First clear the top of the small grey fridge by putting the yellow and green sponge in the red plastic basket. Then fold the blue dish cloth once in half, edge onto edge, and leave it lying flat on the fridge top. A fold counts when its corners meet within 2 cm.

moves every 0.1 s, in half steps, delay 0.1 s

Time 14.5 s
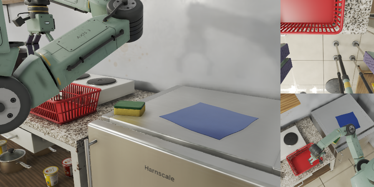C516 R416524457499600500578500437120e489494414

hold
R510502498500504500500
R524506493500512500495
R541512488500520500500
R556518485500528500495
R565520484500532500500
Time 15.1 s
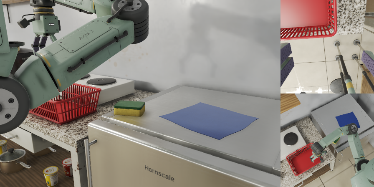C516 R422526455499600500571501429114e493495410

R573520483500536500496
R572520481500536500500
R574520480499536498496
R574520480499536498500
R573520483499536498496
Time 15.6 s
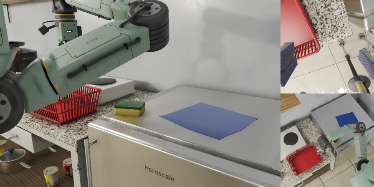C516 R441532450500600500545501411106e504498395

R573522483500536500500
R575522481500536500496
R574520480500536500500e519508433
R574520480499538498496e509484425
R572520481499536498500e503476424
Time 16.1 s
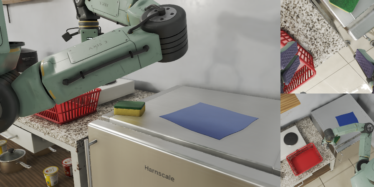C516 R461537446499600501513501401098e511502377

R571520482500536500496e503490434
R569520483500534500500
R565518484500532500500
R553514485499526498500
R541512488499520498500
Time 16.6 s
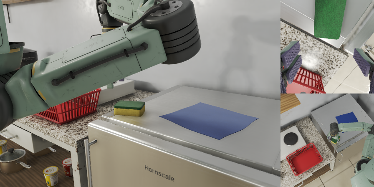C516 R479542441499600500481500402092e513501361

R525508494499512498500
R510504498
hold
R500498500502500499500
hold
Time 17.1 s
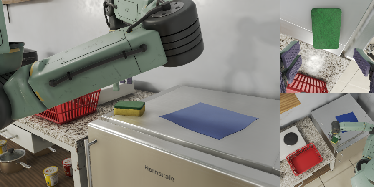C516 R483544440500600500474500403092e513502357

R500500500500500500497
R506510498
R515522497500500500496
R524538496
R527554493500500500497
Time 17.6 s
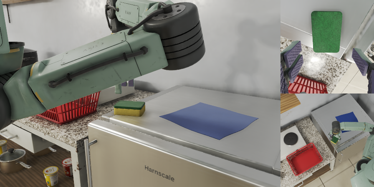C516 R485547440500600500474500403088e513503356

R524562493
R515556497
R506546498
R502534499
R500520500
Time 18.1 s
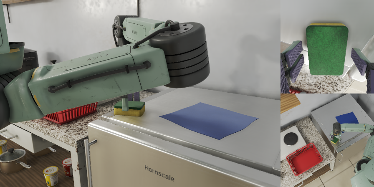C516 R489561438500600500474500403085e515511353

hold
hold
R500498500500500500464
hold
R500500500
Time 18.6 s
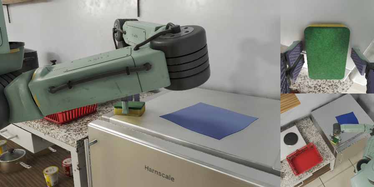C516 R490562439500600500474500403082e516512353

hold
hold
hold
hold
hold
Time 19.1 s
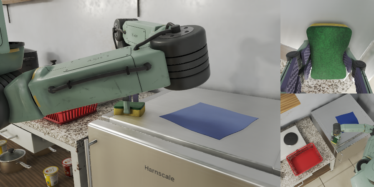C516 R490562439500600500474500403052e516512353

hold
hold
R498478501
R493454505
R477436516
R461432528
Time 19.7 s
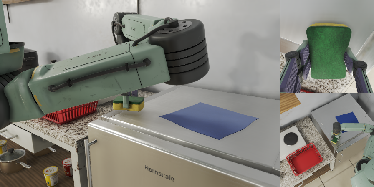C516 R488556439500600500474500403055e515509354

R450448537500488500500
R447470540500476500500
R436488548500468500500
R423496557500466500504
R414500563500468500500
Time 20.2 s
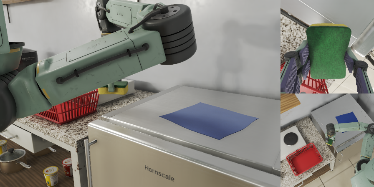C516 R474546450500600500492500400056e513502368

R411498565501468502500
R407500566501468502500
R408500564501468502500
R410500566503468500506
R411500565502470499500
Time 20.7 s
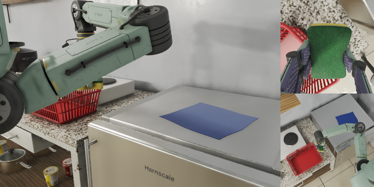C516 R450546467500600499521499402052e505501394

R411500565500470500500
R413502564501468502500
R419508559503466500500
R431518551503466500500
R439540545501474502500
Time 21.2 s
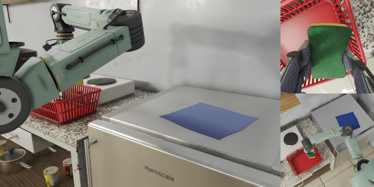C516 R427547483500600499548499413051e490501418

R447562540501486502500
R465584527
R482600515
R493596507
R498580501
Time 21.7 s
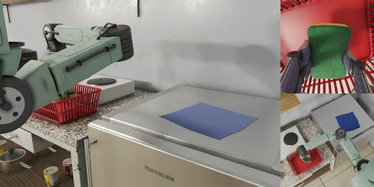C516 R417567491500600499557500418051e482510428

R502556499
R502538499500498500528
R500520500
R500506500
hold
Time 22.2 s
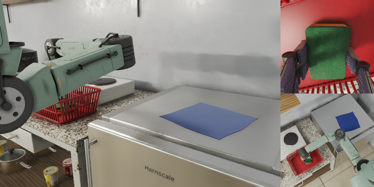C516 R417578491500600500557500418064e483517429

hold
hold
hold
hold
R500478500
R500452500
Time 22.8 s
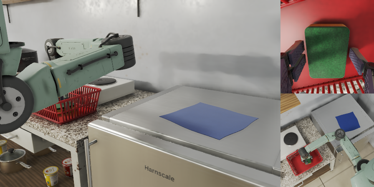C516 R417578491500600500557500418079e483517429

R500424500
R503410498
R518402490
R536408482
R561428469
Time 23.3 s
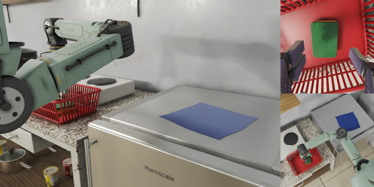C516 R419556489500600500557500418079e482507427

R582454460500502500497
R594478453
R598494451499500498496
R599502450
R600502451
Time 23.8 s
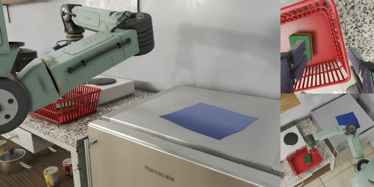C516 R442548478500600501557501418074e496503411

R598500451
R598500451
R598500451
R598502451497500500496e527486413
R598502451e521482412
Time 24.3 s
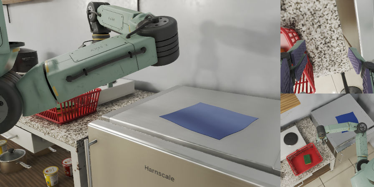C516 R468548465500600501557501418074e509507390

R598500451500500500496e517494420
R598500451500500500500e517512427
R598500451e513514432
R596500452e504496433
R596500452497500500497e497480433
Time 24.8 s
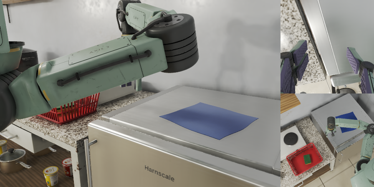C516 R496548451500600501557501418070e514506364

R599500450e496486439
R599500450
R598500451
R598500451500500500497
R598500451
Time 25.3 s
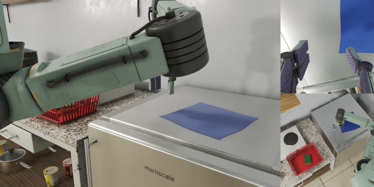C516 R520548439499600500557500418066e514506353

R598502451
R598506451
R596512452
R578528462
R556542473500502497497
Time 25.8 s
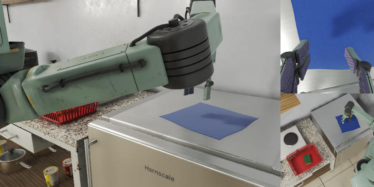C516 R546550427499600500557501418064e514509346

R530544487
R513536494
R502522499
hold
R500500500
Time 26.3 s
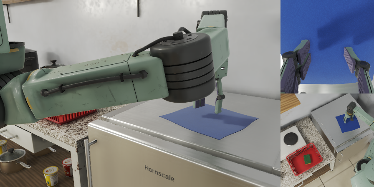C516 R552558424500600500557500418061e515514343

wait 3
R500502500
R502506499
R502510499
R502512499500498500500
R503512498
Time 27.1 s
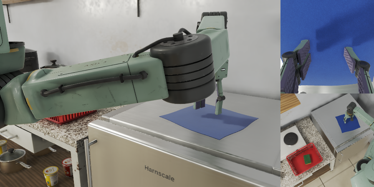C516 R552560424500600500557500417061e515515343

R502512496
R502512496
R502512499
R500512500
R500512500
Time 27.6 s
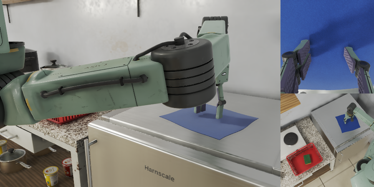C516 R552563423500600500557500418061e515516342

R500512500
R500512500
R500500500
hold
hold
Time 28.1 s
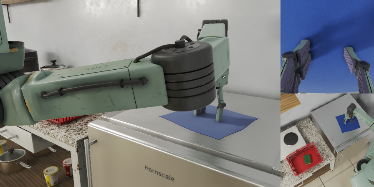C516 R552564423500600500557500418061e515517342

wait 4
R500502500
R500504500500500500490
R500504500500500500490
R500504500500500500490
R500504500500500500490
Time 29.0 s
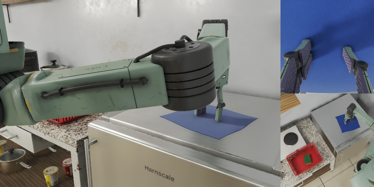C516 R552564423500600501557500418053e515517342

R500506500498500501490
R500506500498500501490
R500506500499500498490
R502508499499500498490
hold
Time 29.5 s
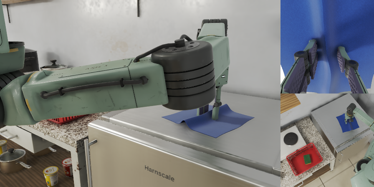C516 R552564423500600500557500418032e515517342

R502508499500500500497
hold
hold
R500506500498500501490
R502504499
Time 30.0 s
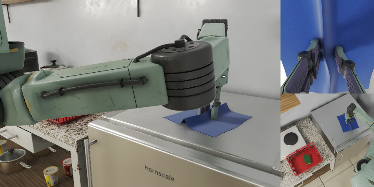C516 R552564423500600500557500418026e515517342

R502502499500500500490
R502498499499502498491
R500496500499502498493
R498494501500500500495
hold
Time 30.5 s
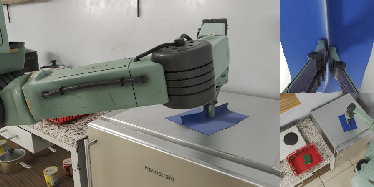C516 R552564423500600500557500418003e515517342

R502496499
R502496499
R500496500
hold
hold
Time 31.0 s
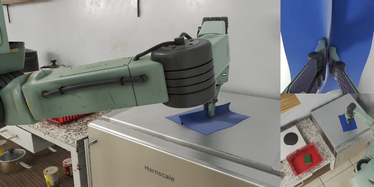C516 R552563423500600500557500418002e515516342

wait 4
R500482500509500506500
R498460501515500511500
R498442501515500514500
R498434504510500515500
R496432505502498510500e497462524
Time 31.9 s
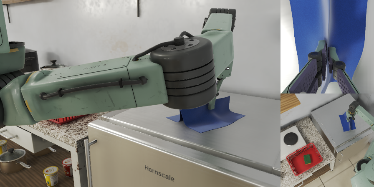C516 R552555423493599508557510418002e515516341

R494430509496498505500e491440529
R487438519493500500500e491440536
R479452532493500497500
R471478545493500497500
R468500555495500496500
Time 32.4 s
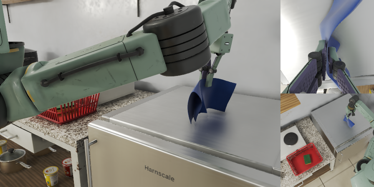C516 R549539427489599506557511418002e513504349

R467518560493500493500
R470528558490500490500
R475532552490500490500
R479530544492500489500
R484524533494500492500
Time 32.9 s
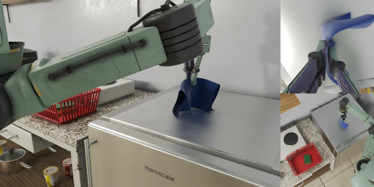C516 R541543442496600498557501418002e513502361

R488518525495500493500
R493512515
hold
hold
hold
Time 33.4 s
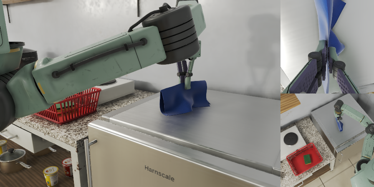C516 R539547448501600494557495418002e513503366

hold
hold
hold
hold
hold
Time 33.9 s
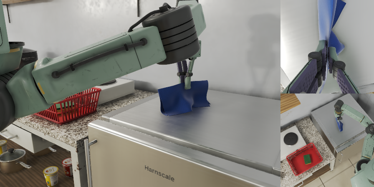C516 R539547447501600495557495418002e513503366

hold
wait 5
R494510512491500491500
R487520524484500484500
R481528533479498478500
R481532533477500474500
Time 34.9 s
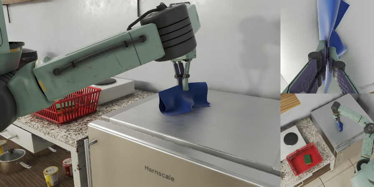C516 R537550451508599487556485419002e512502370

R480534534474500474500
R481534533473500475500
R487528526475500478500
R488522521480500482500
R490516514486500488500
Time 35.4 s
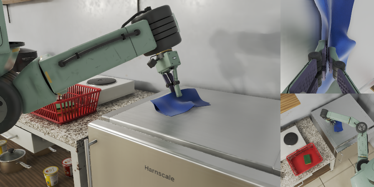C516 R532558458528590465550456426002e508501388

R492514510489498491500
R496508505
hold
hold
hold
hold
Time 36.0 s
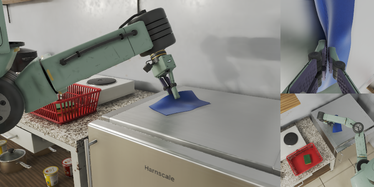C516 R531561460533585460548448429002e505502395

R500500500500500500524
hold
hold
hold
hold
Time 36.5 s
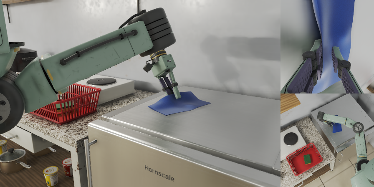C516 R531561460533585460548448429020e505502395

hold
R496494505500500500506
R488484514
R477468519500500500515
R469452512
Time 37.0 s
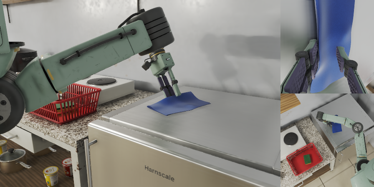C516 R529558462533585460548448429034e505502396

R470446499506500505525
R476456487516498516500
R482458471523496523531
R482456457526494523500
R479452446526494523533
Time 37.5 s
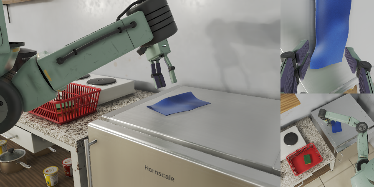C516 R523546459524593472555463425068e505496389

R480450443524494524500
R481452445524496524530
R483456451522496521500
R486462459518496519521
R487470468514498517500
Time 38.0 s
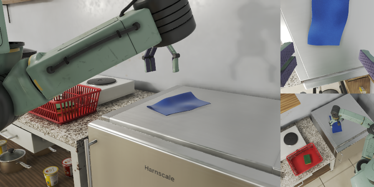C516 R517533445507600494563491423112e510493363

R492482479508498511500
R498492490503500505500
hold
hold
R511510509500500500460
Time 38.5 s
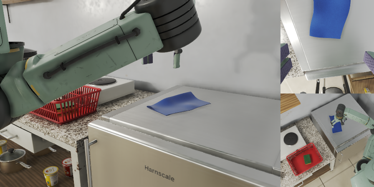C516 R516530441500600500564500423120e510495355

R523518518500502500460
R535526529500504500460
R544532535500504500460
R549536539500504500460
R552536542500504500460
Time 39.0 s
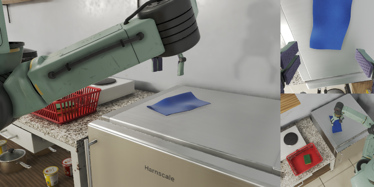C516 R524536448499600500562500421093e512498361

R554538542500504500460
R553538541500504497460
R552542542500506497460
R546544541502506499500
R536546534
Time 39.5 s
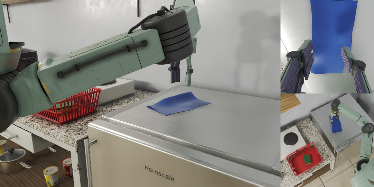C516 R538546459499600499558500419047e512504374

R523548523
R510542515
R501536509
R496530508
R495528506
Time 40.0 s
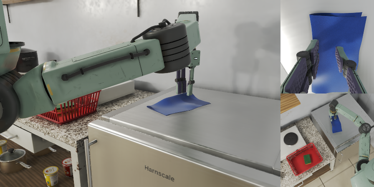C516 R542557464499600500558500418030e513510380

R496524508
R496522508
R496518505
R498512501
R500506500
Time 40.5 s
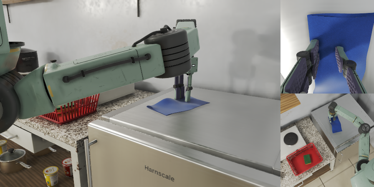C516 R540563466500600500558500418030e513513380

hold
hold
hold
R500480500
R499458498
R491434491
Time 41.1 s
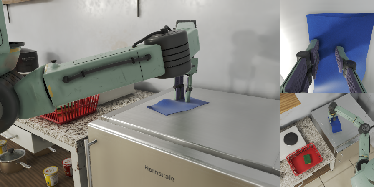C516 R541562466500600500558500418030e513513380

R483426483500500500532
R470426467
R456432455500500500540
R448440446500500500540
R445444443498500501540
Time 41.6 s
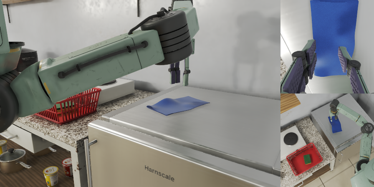C516 R534544459500600501558500418044e512503374

R449452445498500501540e492466447
R454458452498500501540
R462466460498500501540
R472474471500500503540
R485486486500500503532
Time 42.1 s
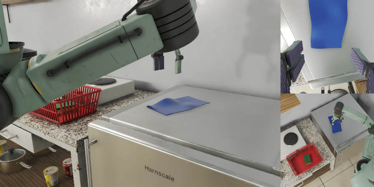C516 R522532446501600500558500418088e511495360

hold
R500500500
hold
R500502500500500500460
R505512507500500500460
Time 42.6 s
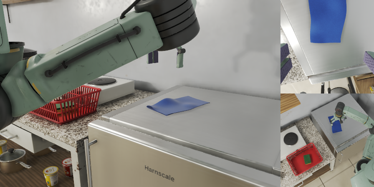C516 R520530444500600500558500418120e510495358

R511524512500500500460
R515536518500500500460
R519544523500500500460
R521552527500500500460
R522556528500500500460
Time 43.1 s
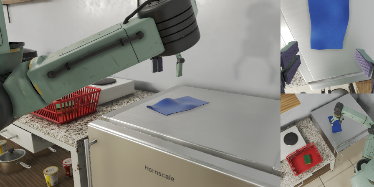C516 R523537448500600500558500418092e512498361

R520556525500500500460
R516554523502500499460
R511552519502500499466
R506548515
R501540512
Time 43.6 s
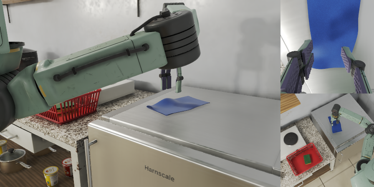C516 R528551454500600500558500418046e514506366

R497530507
R496524505
R496524505
R496522505
R496520505
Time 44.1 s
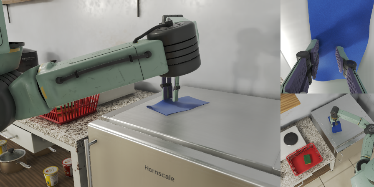C516 R527560456500600500558500418030e515510368

R498516504
R498512501
hold
hold
hold
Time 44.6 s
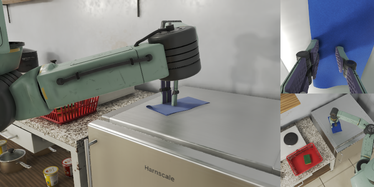C516 R526564457500600500558500418030e515511368

R500484500
R500466500
R499450498
R497440495500500500520
R494432487
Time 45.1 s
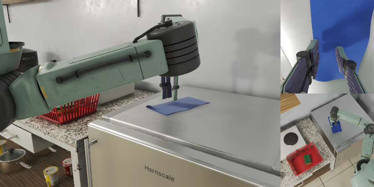C516 R526558457500600500558500418030e515509368

R489430481498500501540
R486432473498500501540
R484436470500500500540
R484440470500500500540
R485448472500500500540
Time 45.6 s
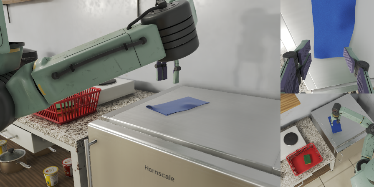C516 R523540451500600500558500418064e512500364

R488460476498500501540
R492470481498500501539
R494484492
hold
hold
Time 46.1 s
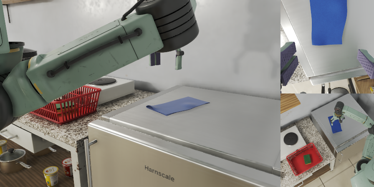C516 R521530446500600500558500418108e511495360

hold
hold
hold
hold
hold
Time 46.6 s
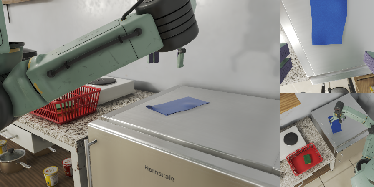C516 R521530446499600500558500418120e510495361

hold
hold
hold
hold
hold
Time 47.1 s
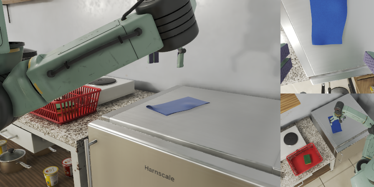C516 R521530446499600500558500418120e511495361

done
